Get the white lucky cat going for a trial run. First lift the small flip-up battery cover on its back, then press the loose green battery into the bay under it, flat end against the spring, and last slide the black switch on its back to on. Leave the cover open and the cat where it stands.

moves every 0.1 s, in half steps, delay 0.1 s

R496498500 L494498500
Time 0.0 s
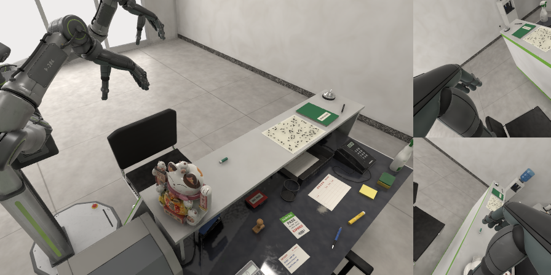C539 R431600441500600500578500563114t518487647i525624648m505625649r485625645l467623622e382585354 L435593554500600500422500437114t518513647i525376648m505376649r485375645l467377622e354598551

R496494500 L494496500
R496484500e504490502 L494486500e500484496
R496470500e506476500 L494472500e500470496
R494456500e508462500 L494454502e500454496
R494442502e496442502 L494442502e496438494
R494432502e484426506 L494432500e494426490
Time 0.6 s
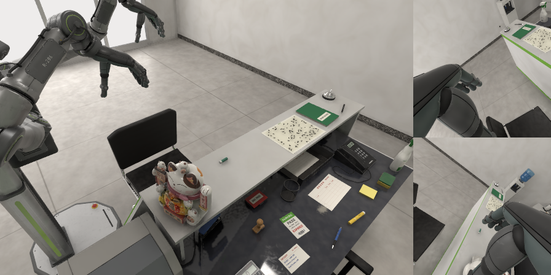C539 R431596441500600500578500563114t518487647i525624648m505625649r485625645l467623622e381581354 L435589554500600500422500437114t518513647i525376648m505376649r485375645l467377622e354594551

R496430502e484424506 L494430500e494424490
R494434500e494434504 L494434500e496430492
R496438500e502442502 L494438500e498436494
R498440500e506446502 L496442500e498440496
R498442500e506446500 L496442500e500440496
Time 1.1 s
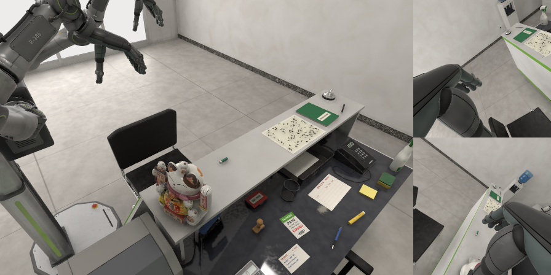C539 R430583441500600500578500563114t518487647i525624648m505625649r485625645l467623622e378567355 L435576554500600500422500437114t518513647i525376648m505376649r485375645l467377622e353581550

R496442500e506446500 L496442502e500440496
R494442502e506446500 L494442502e500442496
R494440502e506444500 L492442502e500440496
R494440502e506446500 L492442500e500440496
R496440500e506446502 L494442500e500438494
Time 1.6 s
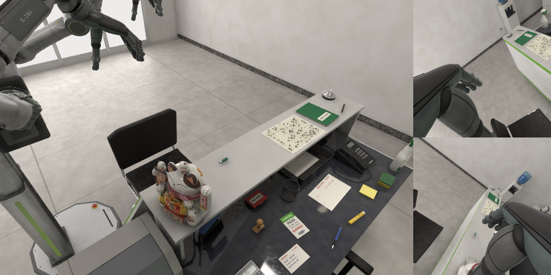C539 R431572441500600500578500563114t518487647i525624648m505625649r485625645l467623622e378555355 L435565554500600500422500437114t518513647i525376648m505376649r485375645l467377622e353569550

R496444500e510450500 L496444500e500442494
R496446500e514454500 L496446500e502444496
R496454500e528468497 L494454500e506456500
R496464500e526480497 L494466500e504468500
hold
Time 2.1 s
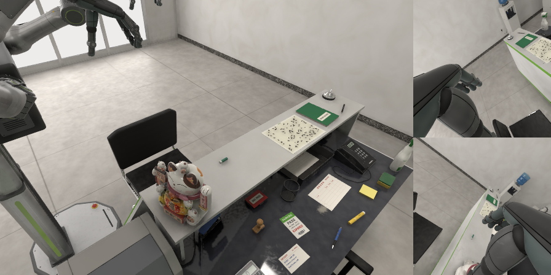C539 R431561441500600500578500563114t518487647i525624648m505625649r485625645l467623622e380545355 L435554554500600500422500437114t518513647i525376648m505376649r485375645l467377622e354559551

hold
hold
hold
hold
Ri499500500m500497500
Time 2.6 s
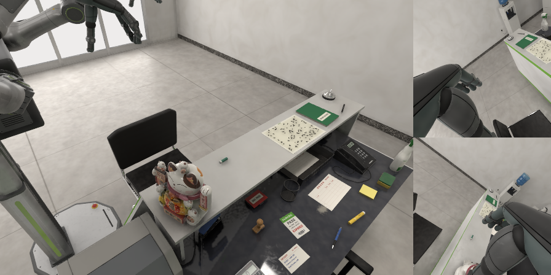C539 R431559441500600500578500563114t518487647i525624648m505625649r485625645l467623622e382544354 L435552554500600500422500437114t518513647i525376648m505376649r485375645l467377622e354557551

Ri497500500m500477497r500485501l500496502
Ri495500500m501444479r500454492l503468508
Ri494500500m502435451r502428461l507434492
Rm502456446r503442441l509430458
Rm502484463r503472449l505459444
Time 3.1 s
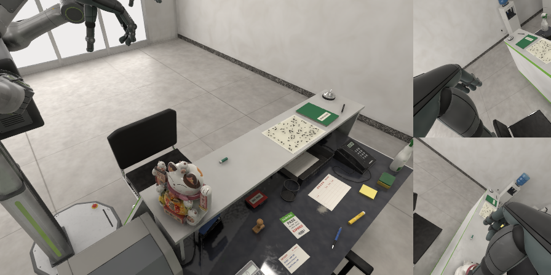C539 R431559441500600500578500563090t518487647i520623648m506568626r486575634l470586630e382544354 L435552554500600500422500437114t518513647i525376648m505376649r485375645l467377622e354557551

Rr501495476l501490462
Rm500499496
Rt500501500i500496501r500501494l500502494
R510514498498500500500t500504501i500491501m500500499
R530538495494502500500t500507501i500488501
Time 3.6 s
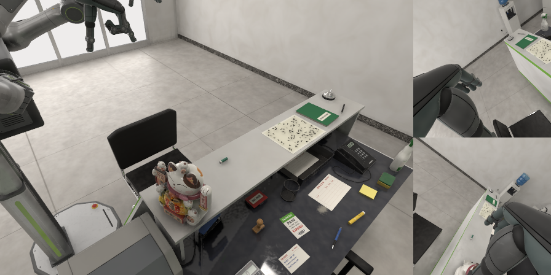C539 R431559441500600500578500563082t518488647i518623648m507552589r488547582l474546574e382544354 L435552554500600500422500437114t518513647i525376648m505376649r485375645l467377622e354557551

R552562493492504500500t500509501i500488501
R568578496490506498500t500510500i500490500
R578588502488508498500t500510500i500494500
R578596506486510496500t500511500i500496500e583582526
R576598508486510494500t500503500e591596534
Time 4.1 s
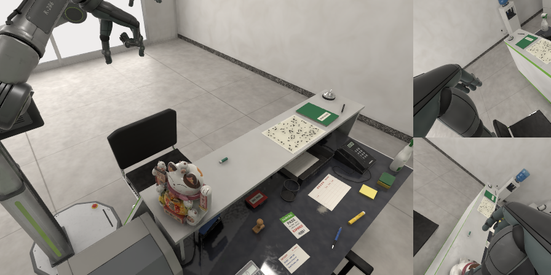C539 R442570440500600495580503560059t518501648i518605649m507552588r488548579l474547571e398558357 L436552554500600500422500437114t518513647i525376648m505376649r485375645l467377622e354557551

R574602512486512492500t500511501i500486500m500500498r500500499l501500499e603620547
R580610516484514492500t499500500i500498500m499500500r500501500l501500500e603638557
R582618516484516490500t500503500i499500500m500500501r500500501e595640558
R582624516484516488500t500502500i500498500m500500501r500500501
R576628512484516488500t501519499i502480498m501500497r500500497l500500498 L496500500
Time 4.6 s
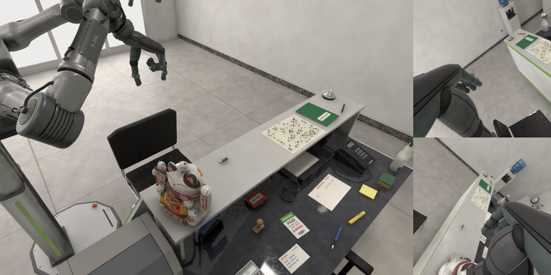C539 R458591442503599486585505553049t518509649i518600649m507552588r488548579l475547571e415579365 L435552554500600500422500437114t518513647i525376648m505376649r485375645l467377622e354557551

R570630508484516486500t500499500i500501500m501500500r500500499l500499500
R564630504484516486500t500501499i500503500m500500501l500500501
R560632500484516484500t500491500i499513501r500500502
R556634493484518484500
R554636489484518482500t500497500i500504500
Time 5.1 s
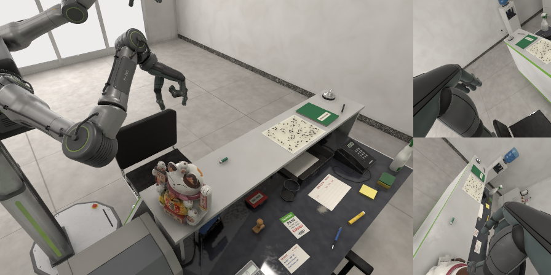C539 R474617443509597476590503543042t518514648i518597649m508552588r488548578l475547571e425605373 L435552554500600500422500437114t518513647i525376648m505376649r485375645l467377622e354557551

R552638485483518480500
R548640483481520479500
R544642483481522479500
R538642483479524479500
R534640485477528479500
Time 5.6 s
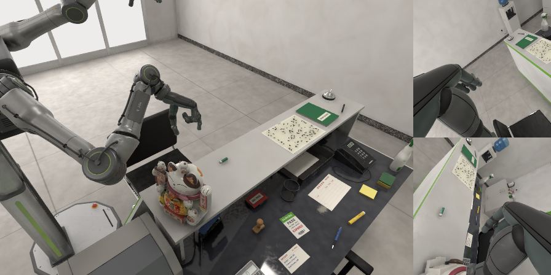C539 R486645441516592464595496531047t518511648i518601649m507552589r488548579l475547571e423635382 L435552554500600500422500437114t518513647i525376648m505376649r485375645l467377622e354557551

R526636487472532481500
R520630493470538485500
R512622498468540489500
R506612504468542495500
R502602506466542499500
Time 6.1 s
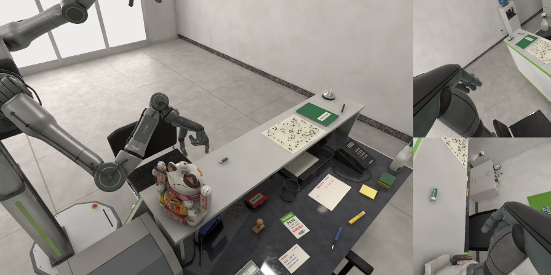C539 R492671437515583446599489510047t518511648i518601649m507552589r488548579l475547571e415666401 L435552554500600500422500437114t518513647i525376648m505376649r485375645l467377622e354557551

R502594502466542501500
R504586496466540503500
R506578484466538505500
R507568476468534505500
R505546478476524503500
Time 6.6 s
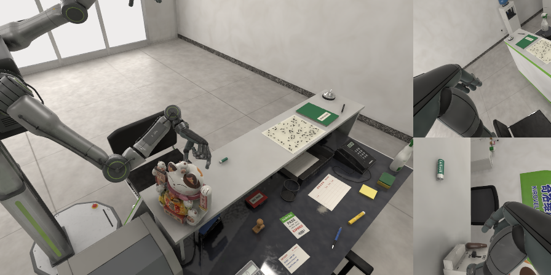C539 R493690436495569428598490483047t518511648i518601649m507552589r488548579l475547571e409678424 L435552554500600500422500437114t518513647i525376648m505376649r485375645l467377622e354557551

hold
hold
hold
hold
hold
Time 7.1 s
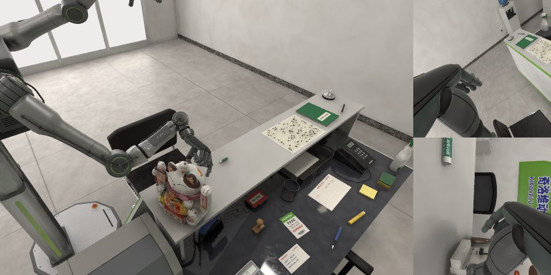C539 R494696433486561422596490474047t518511648i518601649m507552589r488548579l475547571e409678430 L435552554500600500422500437114t518513647i525376648m505376649r485375645l467377622e354557551

hold
hold
R496496500
R496494500
hold
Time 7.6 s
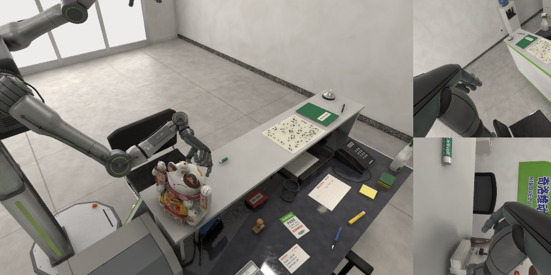C539 R494696433486561422596490474047t518511648i518601649m507552589r488548579l475547571e409678430 L435552554499600500422500437114t518513647i525376648m505376649r485375645l467377622e354557551

hold
R496496500
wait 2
R490508506500500504500
R478526515500502510500
R465542521500502514500
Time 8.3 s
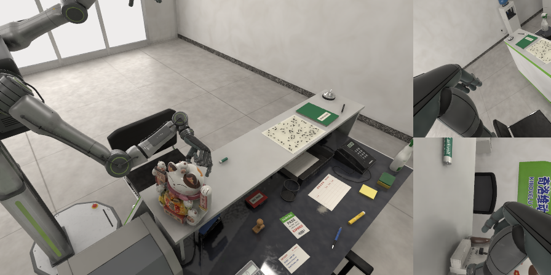C539 R493696434485561422596491474047t518511648i518601649m507552589r488548579l475547571e409678430 L435552554500600500422500437114t518513647i525376648m505376649r485375645l467377622e354557551

R456548519500504518500
R454544509500502514500
R458538497500502510500
R466528491
R474516487
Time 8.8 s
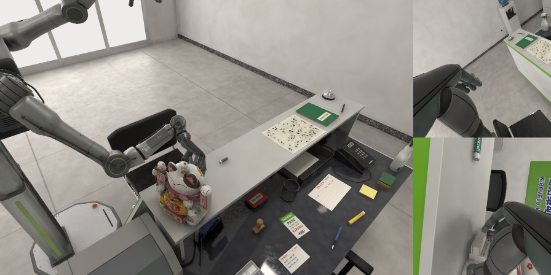C539 R485705436478559422596499473047t518511648i518601649m507552589r488548579l475547571e405682432 L435552554499600500422500437114t518513647i525376648m505376649r485375645l467377622e354557551

R484502490500502498500
R490492494498502494500
R494484498498504488500
R494480500496506484500
R494478500496508482500
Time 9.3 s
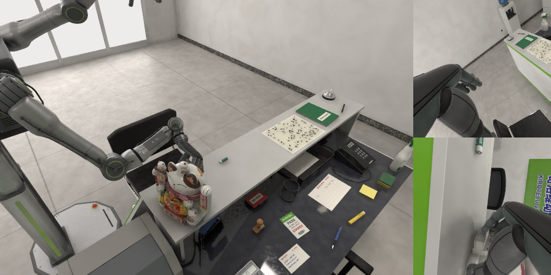C539 R483705434479559422596496471047t518511648i518601649m507552589r488548579l475547571e403684431 L435552554499600500422500437114t518513647i525376648m505376649r485375645l467377622e354557551

R490478496495510480500
R488480492495510480500
R486484488494508482500
R486486486494506486500
R486490486496504490500
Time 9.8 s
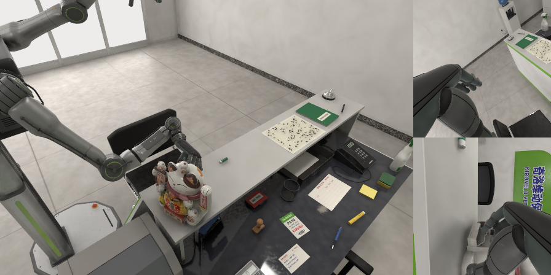C539 R482702433482559422592483466047t518511648i518601649m507552589r488548579l475547571e401685431 L435552554499600500422500437114t518513647i525376648m505376649r485375645l467377622e354557551

R488492488
R490494492
R492496494
hold
R500494504
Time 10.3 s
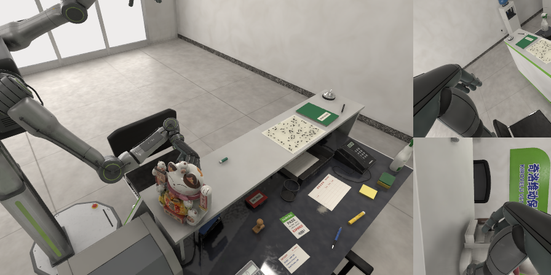C539 R480701431483559421591479465047t518511648i518601649m507552589r488548579l475547571e400687429 L435552554500600500422500437114t518513647i525376648m505376649r485375645l467377622e354557551

R510490516500498502500
R517484530502498506500
R525480541504496510500
R521480537504496510500
R513484524
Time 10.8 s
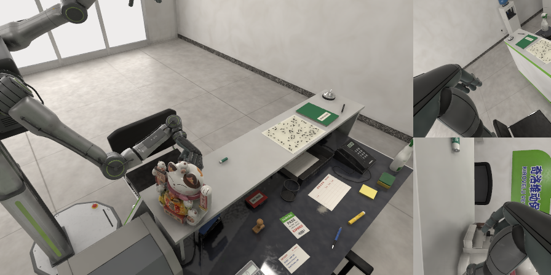C539 R484699436482559421593484466047t518511648i518601649m507552589r488548579l475547571e403683434 L435552554500600500422500437114t518513647i525376648m505376649r485375645l467377622e354557551

hold
hold
R496496500
hold
hold
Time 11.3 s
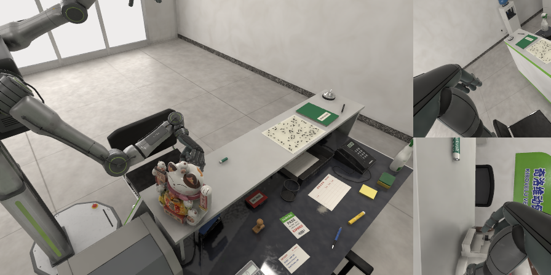C539 R485698437481559422593485467047t518511648i518601649m507552589r488548579l475547571e405683435 L435552554500600500422500437114t518513647i525376648m505376649r485375645l467377622e354557551

hold
R496498502
hold
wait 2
R530492515510500492500t500500499i500499498
R561488528520502485500t500504493i500495492
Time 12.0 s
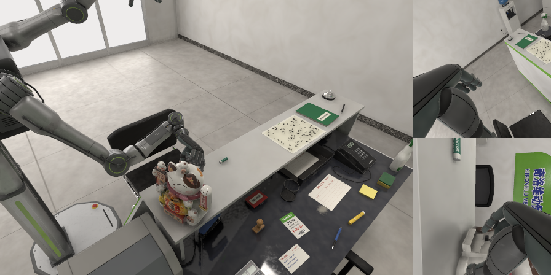C539 R485698438482559422593485467047t518511648i518600649m507552589r488548579l475547571e405682435 L435552554500600500422500437114t518513647i525376648m505376649r485375645l467377622e354557551

R581486540529506479500t500509484i500492486
R577490544535512479500t501510482i501491483
R565492546539518479500t501509487i501491488
R553492545541520481500t501506494i501491494
R547492545541522481500t501506498i501497499
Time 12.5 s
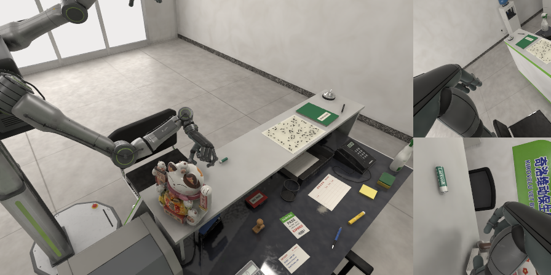C539 R499698445485574434589481459029t519523630i519588631m507552589r488548579l475547571e414674440 L435552554500600500422500437114t518513647i525376648m505376649r485375645l467377622e354557551

R545492545541522481500t500502500i500496500
R545494545541522481500t500499500i500498500
R547498545541520481500t500501500
R549502543541520481500
R551506541541520481500t500506498i501495498m500500497r500500497l500500498
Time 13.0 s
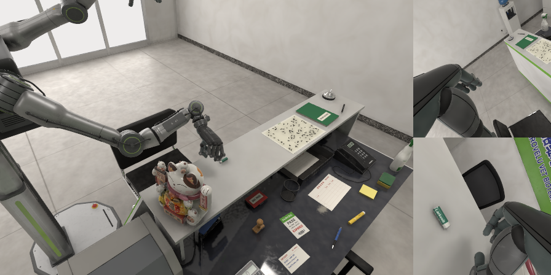C539 R510699456488592462578485439021t520527628i520582629m507552589r488548579l475547571e423661446 L435552554500600500422500437114t518513647i525376648m505376649r485375645l467377622e354557551

R549512539542520481500t500502500i500499500m500500499r499500500l500500499
R545516537542520481500t500502500i500498500r500500499
R543520537541520481500t500499501i499503501m500500502r500500501l500500501
R537522535538520483500
R525516527528514489500r500500501
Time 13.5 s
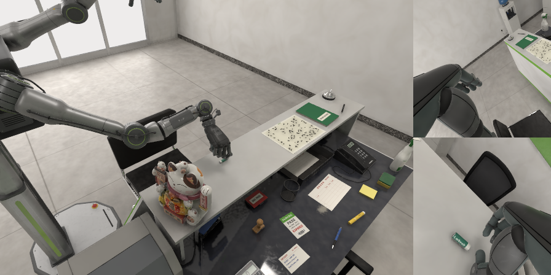C539 R520702464495599488568494427017t520531628i520580629m507552588r488548578l474547570e427655448 L435552554500600500422500437114t518513647i525376648m505376649r485375645l467377622e354557551

R512508514516508492500
hold
hold
hold
hold
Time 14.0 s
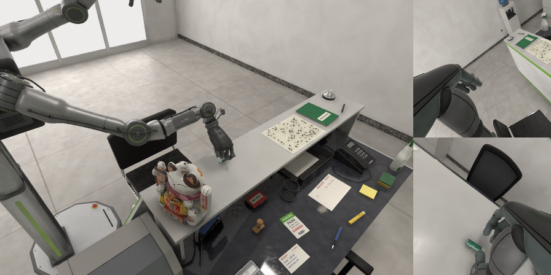C539 R524705468500600500563500423019t520530628i520582629m507552589r488548579l474547571e428652449 L435552554500600500422500437114t518513647i525376648m505376649r485375645l467377622e354557551

hold
hold
R494496500
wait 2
R494512494500502500500
R494528492500504500500
R494540492
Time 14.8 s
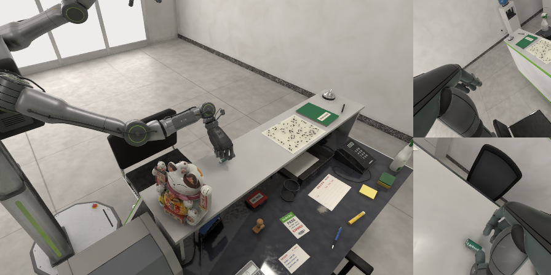C539 R524706468500600500563500422019t520530628i520582629m507552589r488548579l474547571e428653449 L435552554500600500422500437114t518513647i525376648m505376649r485375645l467377622e354557551

R494542496t500502500i500498500
R494534498
R494526498t501504499i501496499m500500497r500500498l501500498
R494514498t500499500i500499500m500500499r500501500l501500500
R494508498t500501499i500498499r500500499l501500499
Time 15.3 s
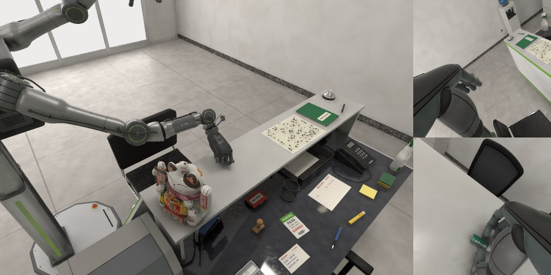C539 R524714467500600500562500422015t520533628i521579629m507552587r488548578l475547570e427653451 L435552554500600500422500437114t518513647i525376648m505376649r485375645l467377622e354557551

Rt500499501i500501501m500500502r500500501l500500501
hold
hold
Rt500503500i500497501
Rt500505500i500495501
Ri500495500
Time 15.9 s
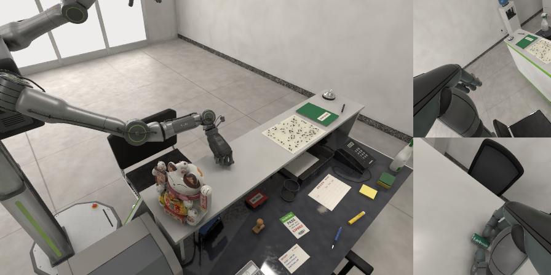C539 R524715467500600500562500422013t520533628i521578630m507552588r488548579l475547571e427653451 L435552554500600500422500437114t518513647i525376648m505376649r485375645l467377622e354557551

Ri500495500
Rt500502500i500495500
hold
Rt500502500i500495501
Rt500503500i500495501
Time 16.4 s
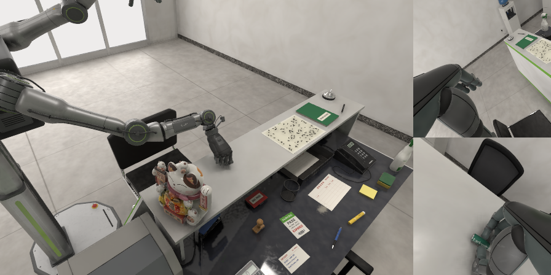C539 R524715467500600500562500422005t520538628i521571629m508552588r488548579l475547571e427653451 L435552554500600500422500437114t518513647i525376648m505376649r485375645l467377622e354557551

hold
Rt500500499i500499499
Rt501502498i501498498m500500499r500500499l500500499
Rt501504497i501496497m500500496r500500496l501500497
Rt501506498i501495498
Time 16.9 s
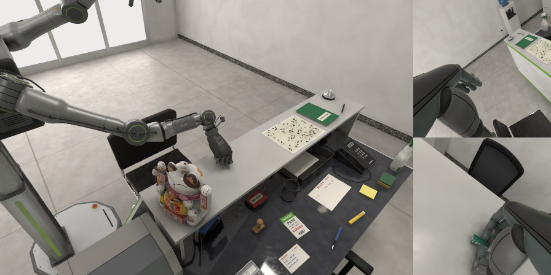C539 R524715467500600500562500422002t521540627i522568629m508552587r488548577l475547570e427653451 L435552554500600500422500437114t518513647i525376648m505376649r485375645l467377622e354557551

Rm500500496r500500496l501501497
Ri501495498m500500496r500500497l501501497
Ri501494498m500500496r500500497
Rt501506498m500500496r500500497l500500497
R496496500m500500496r500501497l500500497
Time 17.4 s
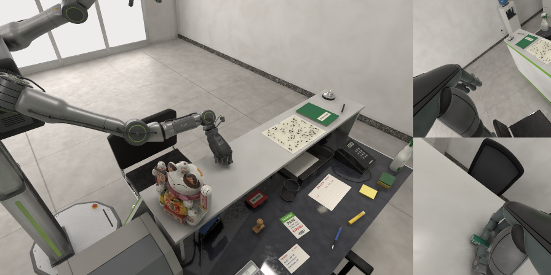C539 R524715467500600500562500422001t521540628i522567629m508552581r489548572l475548565e427653451 L435552554500600500422500437114t518513647i525376648m505376649r485375645l467377622e354557551

hold
Rm500500497r499501497l500501497
hold
R494494500m500501498r499501498
R494490500
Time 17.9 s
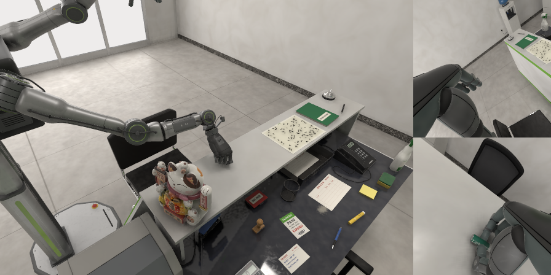C539 R524715467500600500562500422001t521540628i522567629m508552576r488549568l474549561e427653451 L435552554500600500422500437114t518513647i525376648m505376649r485375645l467377622e354557551

R494484502500492500500
R492476504500478500500m500501499r500502499l500501499
R490476506500464500500
R488482506500456500500
R490488508500454500500
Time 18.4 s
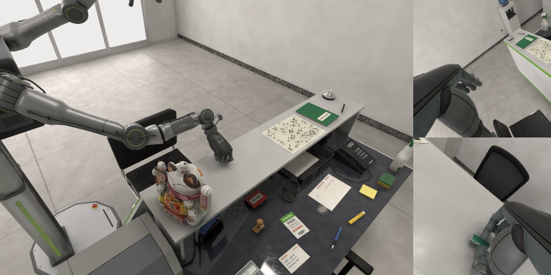C539 R523712468500600500571500430002t521540628i522567629m508554575r488551567l474550560e426656448 L435552554499600500422500437114t518513647i525376648m505376649r485375645l467377622e354557551

R490494508500454500500
R490496510500454500500
R490496510502454500500
R490496510502454500500
R490496508502454500500
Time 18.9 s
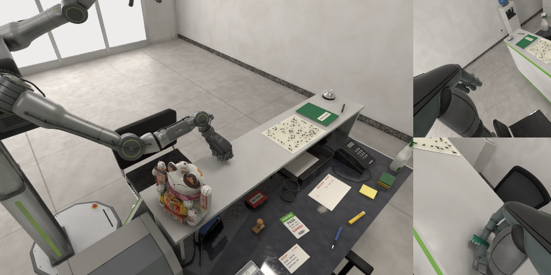C539 R522712470499600499591500459002t521540628i522567629m508554575r488551567l474550560e422664437 L435552554499600500422500437114t518513647i525376648m505376649r485375645l467377622e354557551

R490496508502454498500
R490496508502454498500
R492496510502454498500
R492496510500454500500
R492500510500454500500
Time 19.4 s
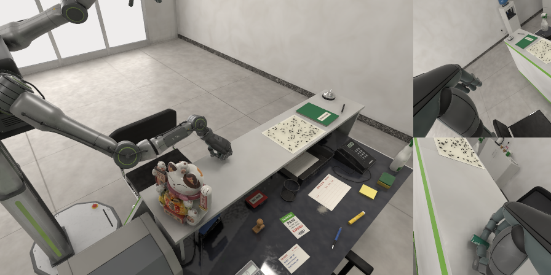C539 R521712472500600500599500487002t521540628i522567629m508554575r488551567l474550560e421666430 L435552554500600500422500437114t518513647i525376648m505376649r485375645l467377622e354557551

R490508510500452500500
R492514508502460500500
R494512504502474500500
R496508502t500503499i500497499
R496504500t499500500i500499500
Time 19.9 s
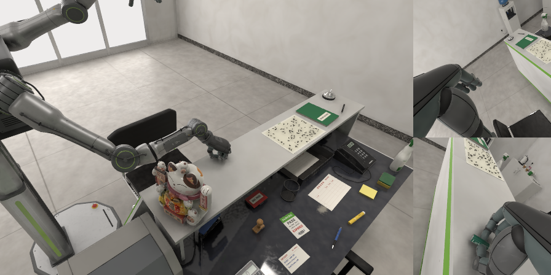C539 R520714473500600499599500514002t521540628i522567629m508554575r488551567l474550560e420666425 L435552554500600500422500437114t518513647i525376648m505376649r485375645l467377622e354557551

Rt500499500i500501500
hold
Rt501499499i500501499
Ri500501500
Rt500495500i499506500m500500501r500500501l500500501
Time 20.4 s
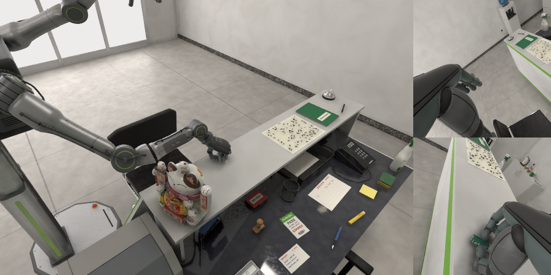C539 R520715473500600500599500514005t521538628i522569629m508554575r488551567l474550560e420666425 L435552554500600500422500437114t518513647i525376648m505376649r485375645l467377622e354557551

Rt500492501i499510500m500499506r500498505l500499502
Rt499493501i498511500m500498509r500499504l501497506
Rt500498500i499508500m500498509r500498508l501498504
Ri499505500m500500507l501498506
Rt500501500r500499505l501499505
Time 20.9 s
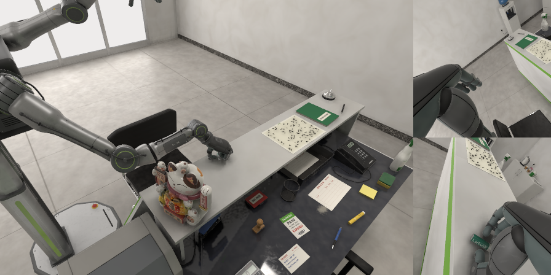C539 R520715473500600500599500514016t521532628i520581629m508551585r488548575l474547566e420666425 L435552554500600500422500437114t518513647i525376648m505376649r485375645l467377622e354557551

Rm500500503
Rr500500502
Ri500500501l500500501
Ri500499501
hold
Ri500498500
R494494500500502500500t499497500i499502500
R494478500502514502500t499494500i499506500
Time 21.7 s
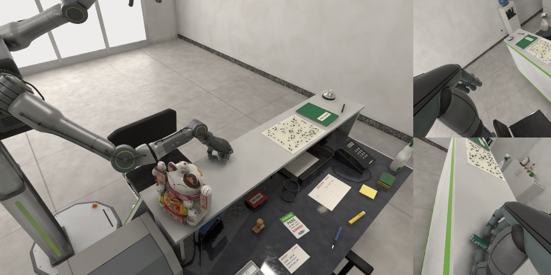C539 R520715473500600500599500514016t521532628i520581630m508551588r488548578l474546570e420666425 L435552554500600500422500437114t518513647i525376648m505376649r485375645l467377622e354557551

R494462500502528502500t498491501i498511501
R496456502504542502500t498489506i498510506
R496462502504548502500
R496472504504550502500i499502504
R498478504504552500500t499499502
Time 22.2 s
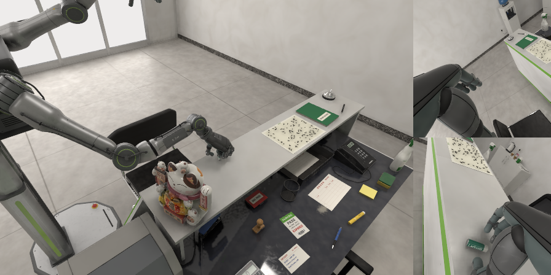C539 R520709473499600503600502492036t518519634i518594636m508551588r488548578l474546570e421665427 L435552554500600500422500437114t518513647i525376648m505376649r485375645l467377622e354557551

R498482504504552500500
R498484506504552498500
R498484506504552496500
R498486506502552494500
R498486506502552494500t501500500
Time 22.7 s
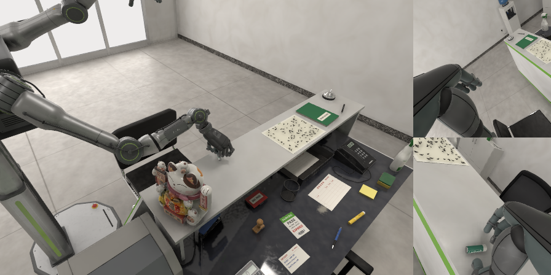C539 R520706475502600507589502454036t517519635i518593636m508551588r488548578l474546570e422664436 L435552554499600500422500437114t518513647i525376648m505376649r485375645l467377622e354557551

R498490506502552494500
R500490504504552494500
R498492504504552494500
R498492500504550494500
R496492498502550492500
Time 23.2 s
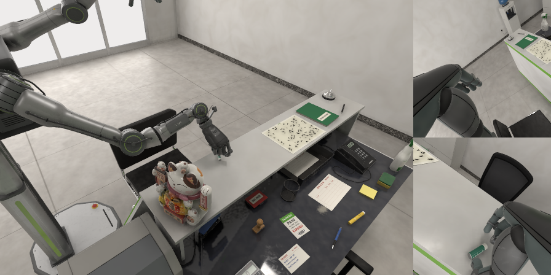C539 R521705476508599508569501428036t518519635i518593636m508551588r488548578l474546570e423661444 L435552554500600500422500437114t518513647i525376648m505376649r485375645l467377622e354557551

R496492496502552492500
R494494496504552494500
R494494494504552494500
R492496492504552494500
R490496494504552492500
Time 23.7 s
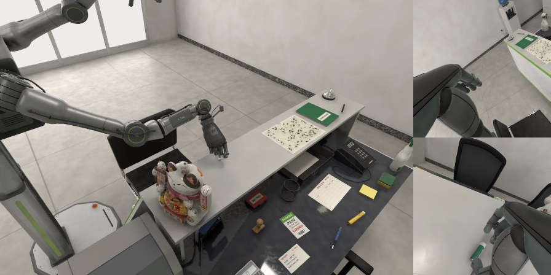C539 R521704475515599507540501408036t518519635i518593636m508551588r488548578l474546570e425656452 L435552554500600500422500437114t518513647i525376648m505376649r485375645l467377622e354557551

R488496496504548492500
R488496498502534494500
hold
R492496500500508500500
hold
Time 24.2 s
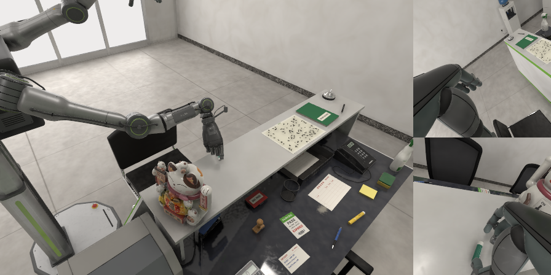C539 R521705474520598505515502401036t518519635i518593636m508551588r488548578l474546570e427650458 L435552554500600500422500437114t518513647i525376648m505376649r485375645l467377622e354557551

hold
hold
hold
R492512500500498498500
R490526502500496498500
R488538500
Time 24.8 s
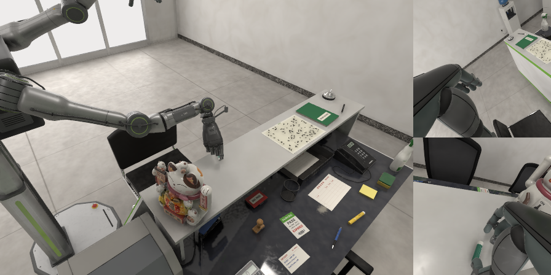C539 R521705474520598505514502401036t518519635i518593636m508551588r488548578l474546570e428649459 L435552554500600500422500437114t518513647i525376648m505376649r485375645l467377622e354557551

R490536500
R492530498
R494522500
R494514500
R494508500
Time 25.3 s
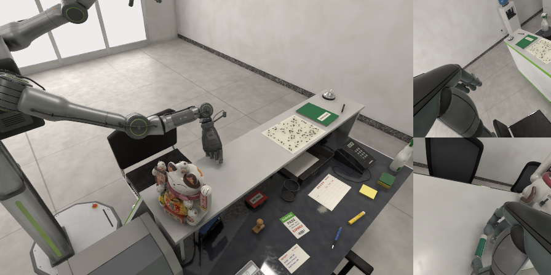C539 R520712474520598505516502401036t518519635i518593636m508551588r488548578l474546570e426651460 L435552554500600500422500437114t518513647i525376648m505376649r485375645l467377622e354557551

hold
Ri500499500
hold
Rt500502497i501497497
Rt501505493i502495494
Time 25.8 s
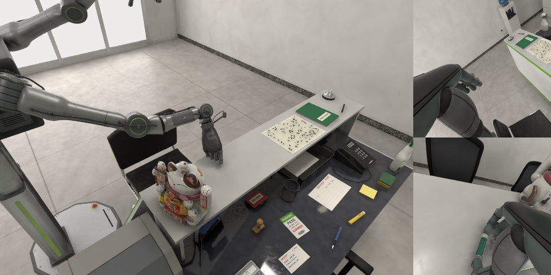C539 R520713474521598505516502401035t518519634i518592635m508551588r488548578l474546570e426651460 L435552554500600500422500437114t518513647i525376648m505376649r485375645l467377622e354557551

Ri502495495
Rt501504496i501496497
Rt499499503i499500501
Rt499501503i500498500m500500497r500500498l501501498
Rm500500496r500500496l501501497
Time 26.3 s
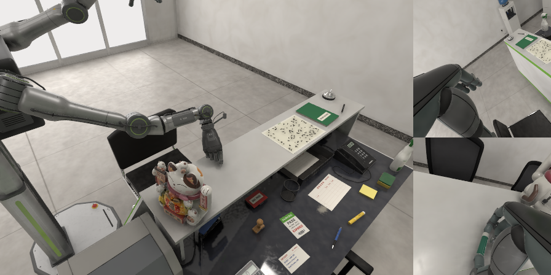C539 R520714474520598505516502401030t519522630i519589631m508551588r488548578l474546570e426651460 L435552554500600500422500437114t518513647i525376648m505376649r485375645l467377622e354557551

Rt501503499i501497498
Rm500500496r500500497l500500497
Ri500498499m500500496r500500497l500500497
Rt500503498i500497499m500500496r500500497
Rt500503497m500501497r500501497l500501498
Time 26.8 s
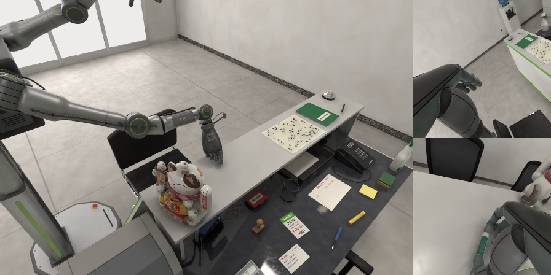C539 R520714474520598505516502401029t519523631i519588630m508552581r488548573l475547565e426651461 L435552554499600500422500437114t518513647i525376648m505376649r485375645l467377622e354557551

hold
hold
hold
R492494498
hold
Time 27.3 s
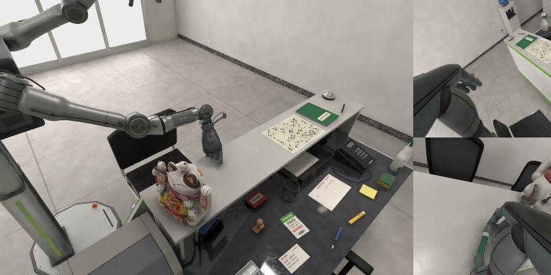C539 R520714474520598505516502401028t519524629i519588630m508553579r488549571l474548564e426651460 L435552554500600500422500437114t518513647i525376648m505376649r485375645l467377622e354557551

hold
hold
hold
R494488498
R494478498
R494462498
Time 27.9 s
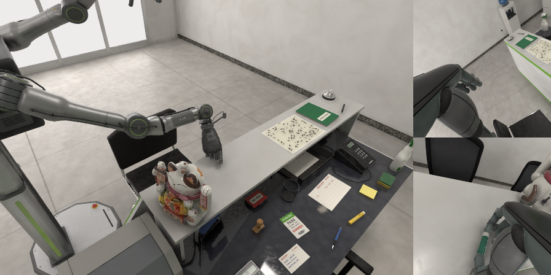C539 R520713474521598505516502401028t519524629i519588630m508553579r488549571l474548564e426652460 L435552554500600500422500437114t518513647i525376648m505376649r485375645l467377622e354557551

R494454500
R494462500
hold
R494488498
Rm500500501
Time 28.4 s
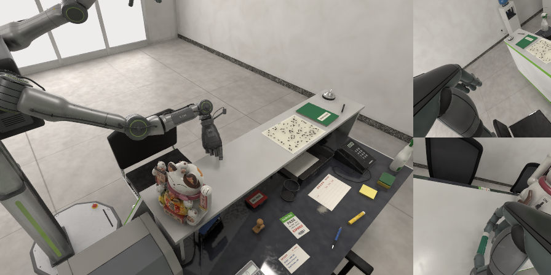C539 R519707474521598505516502401028t519524629i519588630m508553579r488549571l474548564e426652458 L435552554500600500422500437114t518513647i525376648m505376649r485375645l467377622e354557551

hold
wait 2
R488478488492492508500
R483462476484484518500
R477456463477478525500
R475464457473476529500
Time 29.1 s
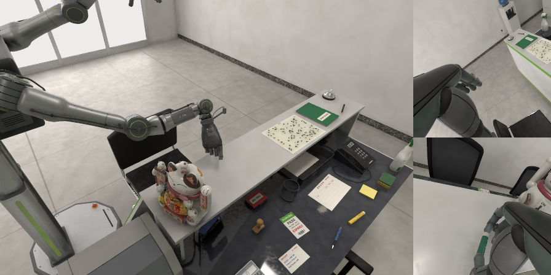C539 R519705473517599502519499402028t519524629i519588630m508553580r488549571l474548564e427652457 L435552554500600500422500437114t518513647i525376648m505376649r485375645l467377622e354557551

R477474455473474529500
R479480453471472531500
R483482452473472531500
R485484452473472531500
R489486450473470529500
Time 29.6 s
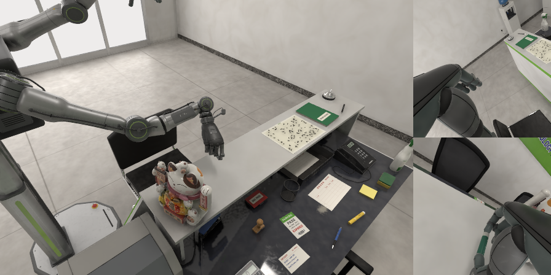C539 R514700462496599484540487409028t519524629i519588630m508553580r488549571l474548564e428651454 L435552554499600500422500437114t518513647i525376648m505376649r485375645l467377622e354557551

R491488450473470529500
R495490448473468527500
R495492450475468527500
R495496450475468527500
R491498452475468527500
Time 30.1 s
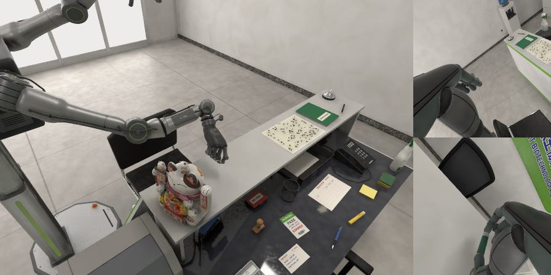C539 R513698452483592466560482422028t519524629i519588630m508553580r488549571l474548564e428652452 L435552554500600500422500437114t518513647i525376648m505376649r485375645l467377622e354557551

R485500454473468527500
R477500455473470527500
R469500455471472529500
R461500457471474531500
R453502459471476533500
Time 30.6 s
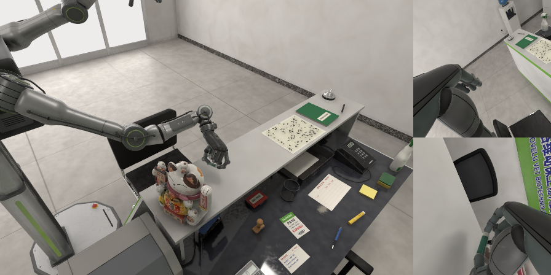C539 R510698442475580446578484440028t519524629i519588630m508553580r488549571l474548564e425658447 L435552554499600500422500437114t518513647i525376648m505376649r485375645l467377622e354557551

R445502459469480533500
R437504458469482535500
R431506458471486537500
R431510458475490533500
R437512460479494527500
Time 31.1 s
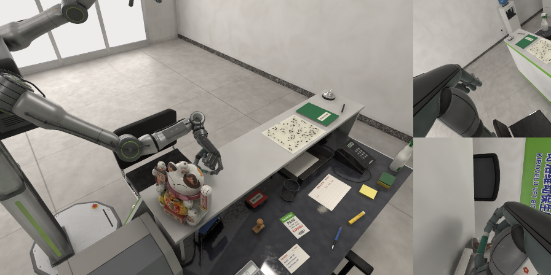C539 R500698433468560427589493455028t519524629i519588630m508553580r488549571l474548564e419667440 L435552554499600500422500437114t518513647i525376648m505376649r485375645l467377622e354557551

R455510473488496518500
R472504485
hold
R494498500498502502500
hold
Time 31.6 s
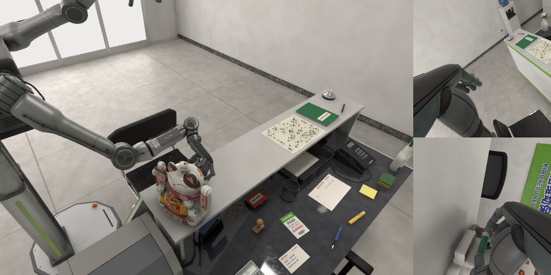C539 R492700427464549421591500458028t519524629i519588630m508553580r488549571l474548564e414673435 L435552554500600500422500437114t518513647i525376648m505376649r485375645l467377622e354557551

hold
hold
Rt499501500
hold
hold
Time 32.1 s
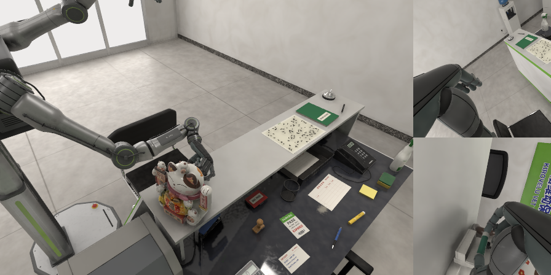C539 R491700427462549421591501457029t519524629i519588630m508553580r488549571l474548564e415673436 L435552554500600500422500437114t518513647i525376648m505376649r485375645l467377622e354557551

R498496500
hold
hold
R498498500
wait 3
R490502492500506498500
R486510484500512498500
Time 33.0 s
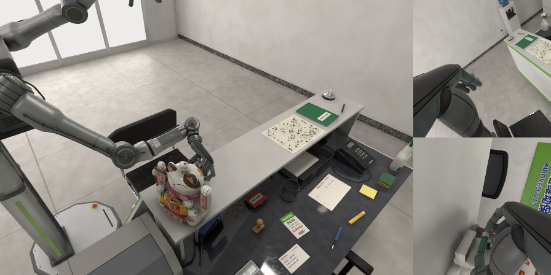C539 R492700427462548421590501457029t519524629i519588630m508553580r488549571l474548564e415672436 L435552554500600500422500437114t518513647i525376648m505376649r485375645l467377622e354557551

R485514480500514498500
R486514484500514500500
R490510490500512500500
R492508496
R494504498
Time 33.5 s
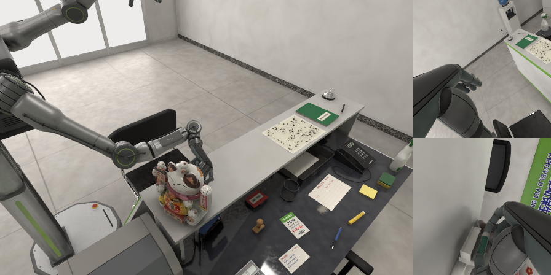C539 R490703424456549424587500450029t519524629i519588630m508553580r488549571l474548564e416672436 L435552554500600500422500437114t518513647i525376648m505376649r485375645l467377622e354557551

R494502500i501498499
Rt500501500i500499500
R496498502t500499500i500500501
R498496502i499501502
R498492504i500499500
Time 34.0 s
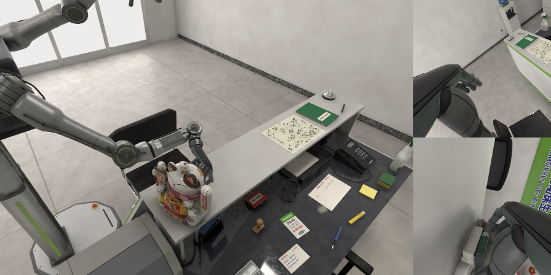C539 R489704424455549425586500449030t519523629i519589631m508553580r488549571l474548564e416671437 L435552554500600500422500437114t518513647i525376648m505376649r485375645l467377622e354557551

R500480506502494496500i500500501
R496470512502488490500t499497503i499502505
R479468521504480486500t498492510i499505511m500500502r500500502l500500501
R459472533506474482500t499493510i499504508m500499505l501499503
R439482534509468480500t500497505i500503504m500499506r500500504l500499505
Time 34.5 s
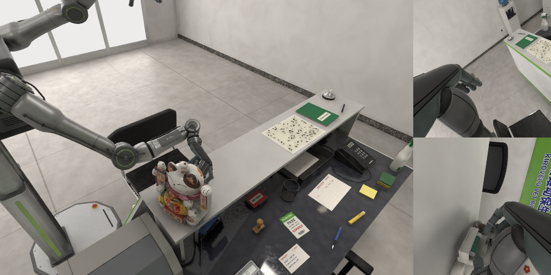C539 R490701426461551423588497453035t518519633i518592637m508553580r488549571l474548564e414673434 L435552554499600500422500437114t518513647i525376648m505376649r485375645l467377622e354557551

R427488530509468478500t499498506i500505507m500500505r500501504l500499505
R439494520504476484500t500497508i500503507m500500503r500500502l500499503
R462496511t501497507i500504506m500500502r500500502l501500502
Rt501499504r500499502
R494498502500500500500t502499502
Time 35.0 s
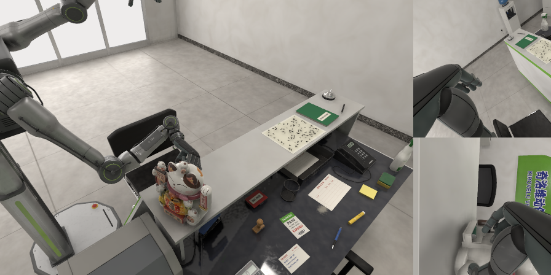C539 R480699431483559421595488470045t517512646i518599648m508552588r488549576l474546570e400686427 L435552554500600500422500437114t518513647i525376648m505376649r485375645l467377622e354557551

Rt502498501r500499502
Rt500498500
R494496502
R490498504
R488500506t499500500
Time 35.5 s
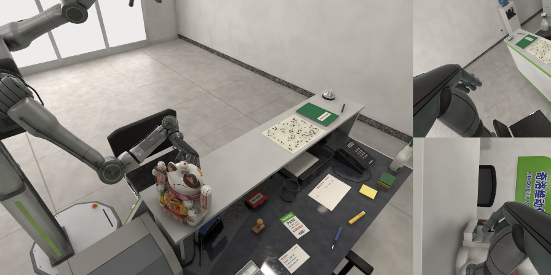C539 R480700432483559421595488470048t519510648i518601649m508552588r489548578l475547571e400686428 L435552554500600500422500437114t518513647i525376648m505376649r485375645l467377622e354557551

R486502506
R486504508
R486504506
R488506504
R490510500
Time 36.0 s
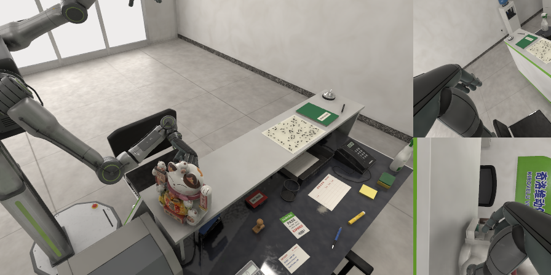C539 R478701433483559421595488471048t518510648i518601649m508552588r489548578l475547571e398687428 L435552554499600500422500437114t518513647i525376648m505376649r485375645l467377622e354557551

R492512500
R494514500
R496512500
R496512500
R496514498
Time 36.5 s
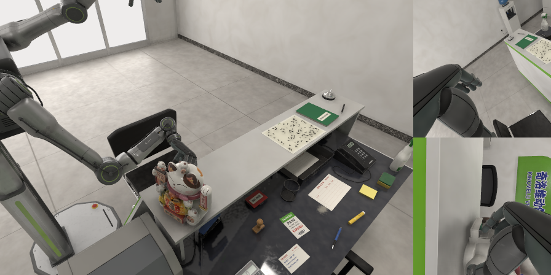C539 R477703433483558421595488470048t518510648i517601649m508552588r489548578l475547571e397688429 L435552554500600500422500437114t518513647i525376648m505376649r485375645l467377622e354557551

R496516498
R496518496i503499500
Ri504498501
R496506496
R496498498i503498501
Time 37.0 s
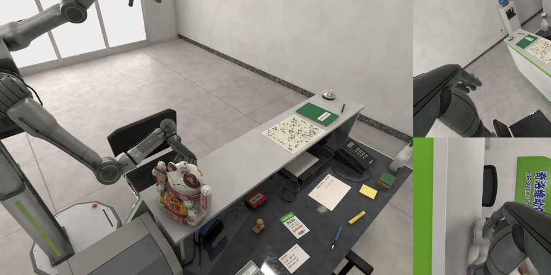C539 R477705433484558420595487471048t518510648i517601649m508552588r489548578l475547571e396689429 L435552554500600500422500437114t518513647i525376648m505376649r485375645l467377622e354557551

R496494498
R498490498
R498486500i502498500
R498482502
R500484502500502500500
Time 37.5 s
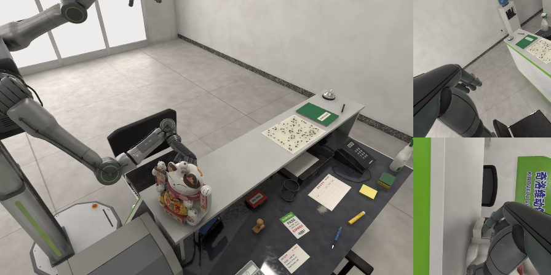C539 R477704433483558421595487471047t518510648i519600649m508552588r489548578l475547571e397689429 L435552554499600500422500437114t518513647i525376648m505376649r485375645l467377622e354557551

R504486500498504498500
R508490498496504496500i498501500
R512492496496504496500
R512494496496504494500
R512494496496504494500
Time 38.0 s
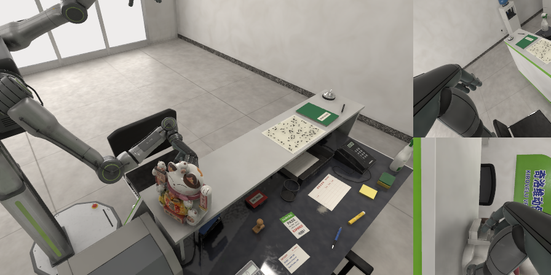C539 R479702433482558420594486469048t518510648i518600649m508552588r489548578l475547571e398687430 L435552554500600500422500437114t518513647i525376648m505376649r485375645l467377622e354557551

R512496498494506494500
R512496496494506494500
R510498496494506494500
R510500494
R510500494496504494500
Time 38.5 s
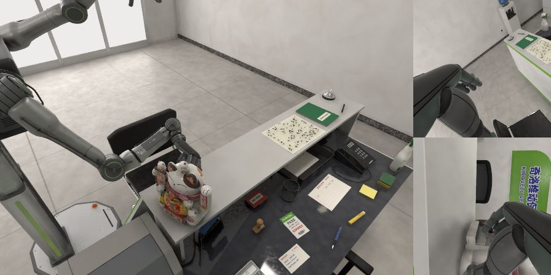C539 R482702432481555419592481465048t518510648i518600649m508552588r489548578l475547571e401686432 L435552554500600500422500437114t518513647i525376648m505376649r485375645l467377622e354557551

R512500494496504494500
R510500494494506494500
R508500494
R504498496496502496500
hold
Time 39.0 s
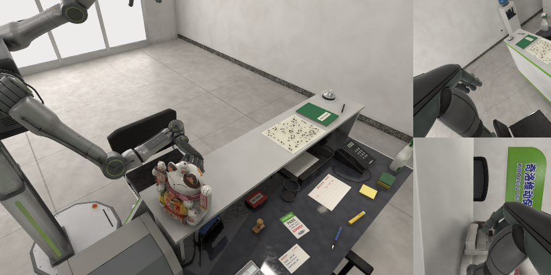C539 R485703430480553418590477463048t518510648i518600649m508552588r489548578l475547571e402684433 L435552554500600500422500437114t518513647i525376648m505376649r485375645l467377622e354557551

hold
R496498500500500500500
hold
hold
R496494498
R494490496
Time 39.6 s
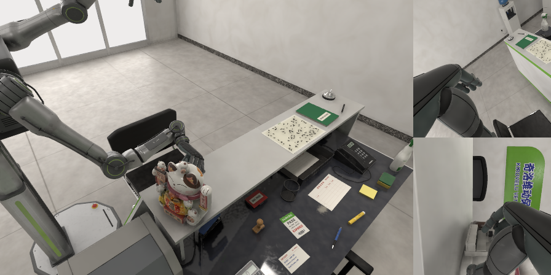C539 R485703430480553418590476463048t518510648i518600649m508552588r489548578l475547571e402684433 L435552554500600500422500437114t518513647i525376648m505376649r485375645l467377622e354557551

R494484494
R494480494
R494476496
R494476498
R496476500
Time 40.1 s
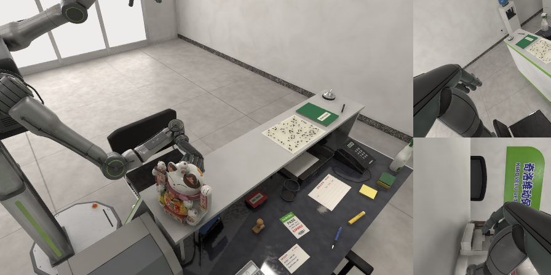C539 R484700429481553418590476463048t518510648i518600649m508552588r489548578l475547571e403684432 L435552554500600500422500437114t518513647i525376648m505376649r485375645l467377622e354557551

R496478500
hold
hold
hold
hold
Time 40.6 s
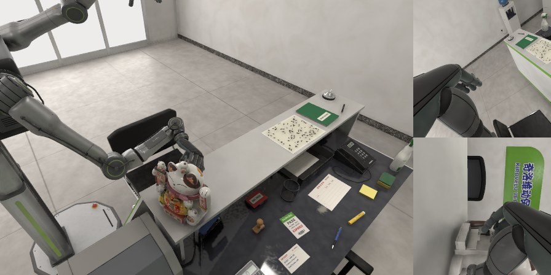C539 R484697429480553418590476463048t518510648i518600649m508552588r489548578l475547571e403684432 L435552554500600500422500437114t518513647i525376648m505376649r485375645l467377622e354557551

hold
hold
hold
R504496510i499501499
R513496524502500500500t500499500i499503499
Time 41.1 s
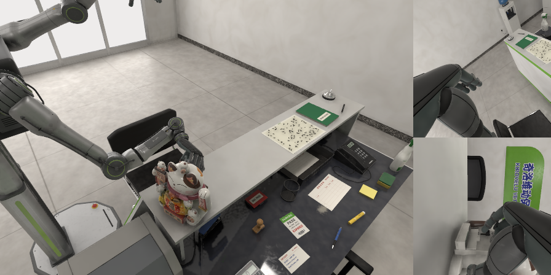C539 R485697430480553418590476463048t518510648i518600649m508552588r489548578l475547571e403684432 L435552554500600500422500437114t518513647i525376648m505376649r485375645l467377622e354557551

R523480543510490500500t500497500i499504499
R531462559522478503500t500499500i500501500
R536434573532470505500t500496500i500503501
R538418579536468507500t500494500i500506501
R526432563528476505500t500493500
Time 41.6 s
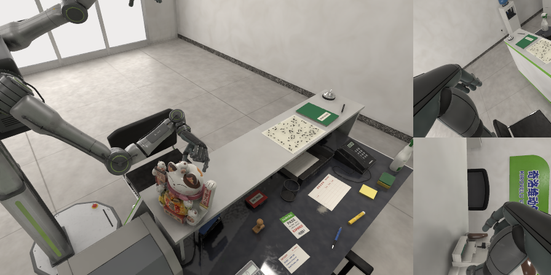C539 R492690441489564424595483472055t518506648i517606649m508552588r489548578l475547571e409679435 L435552554499600500422500437114t518513647i525376648m505376649r485375645l467377622e354557551

R513458536
Rt500498500
hold
hold
hold
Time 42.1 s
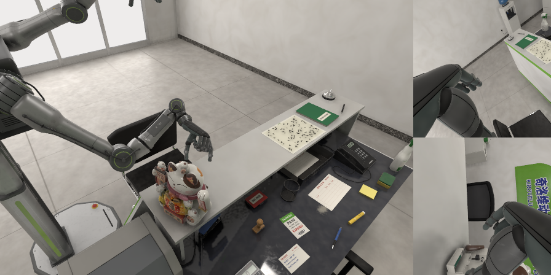C539 R494685446493569428596486477061t518501648i517609649m508552588r489548578l475547571e411676436 L435552554500600500422500437114t518513647i525376648m505376649r485375645l467377622e354557551

hold
hold
hold
hold
hold
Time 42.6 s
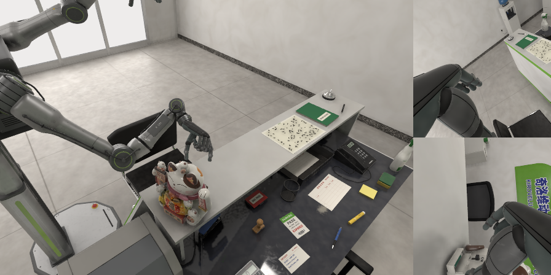C539 R494685446493569428596486477061t518501648i517609649m508552588r489548578l475547571e412676436 L435552554500600500422500437114t518513647i525376648m505376649r485375645l467377622e354557551

hold
hold
hold
hold
hold
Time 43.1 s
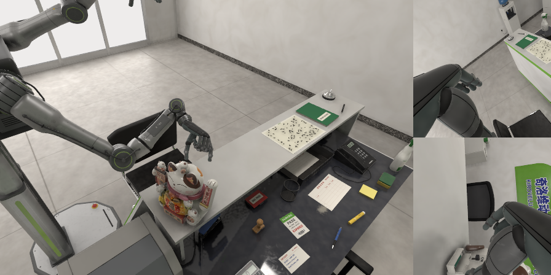C539 R494685446493569428596486477061t518501648i517609649m508552588r489548578l475547571e412676436 L435552554500600500422500437114t518513647i525376648m505376649r485375645l467377622e354557551

hold
hold
hold
hold
hold
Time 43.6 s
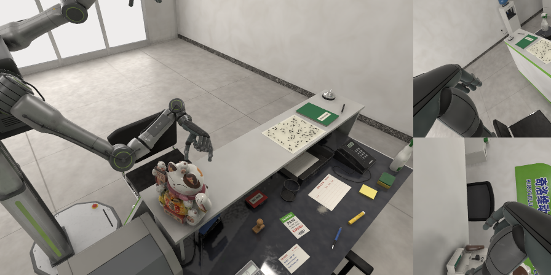C539 R494685446493569428596486477061t518501648i517609649m508552588r489548578l475547571e412676436 L435552554500600500422500437114t518513647i525376648m505376649r485375645l467377622e354557551

hold
hold
hold
hold
hold
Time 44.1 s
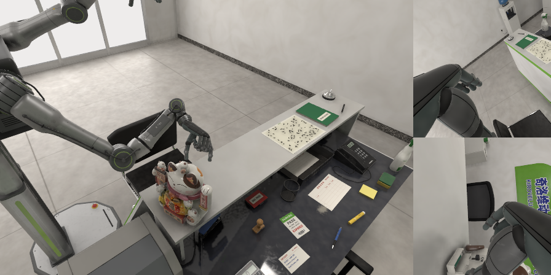C539 R494685446493569428596486477061t518501648i517609649m508552588r489548578l475547571e412676436 L435552554500600500422500437114t518513647i525376648m505376649r485375645l467377622e354557551

hold
hold
hold
hold
hold
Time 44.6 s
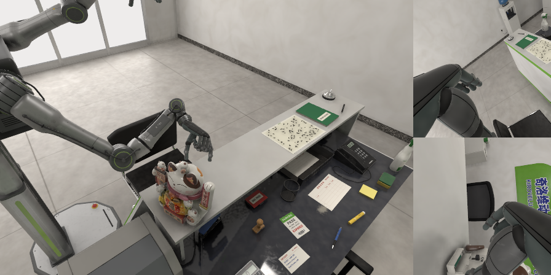C539 R494685446493569428596486477061t518501648i517609649m508552588r489548578l475547571e412676436 L435552554500600500422500437114t518513647i525376648m505376649r485375645l467377622e354557551

done
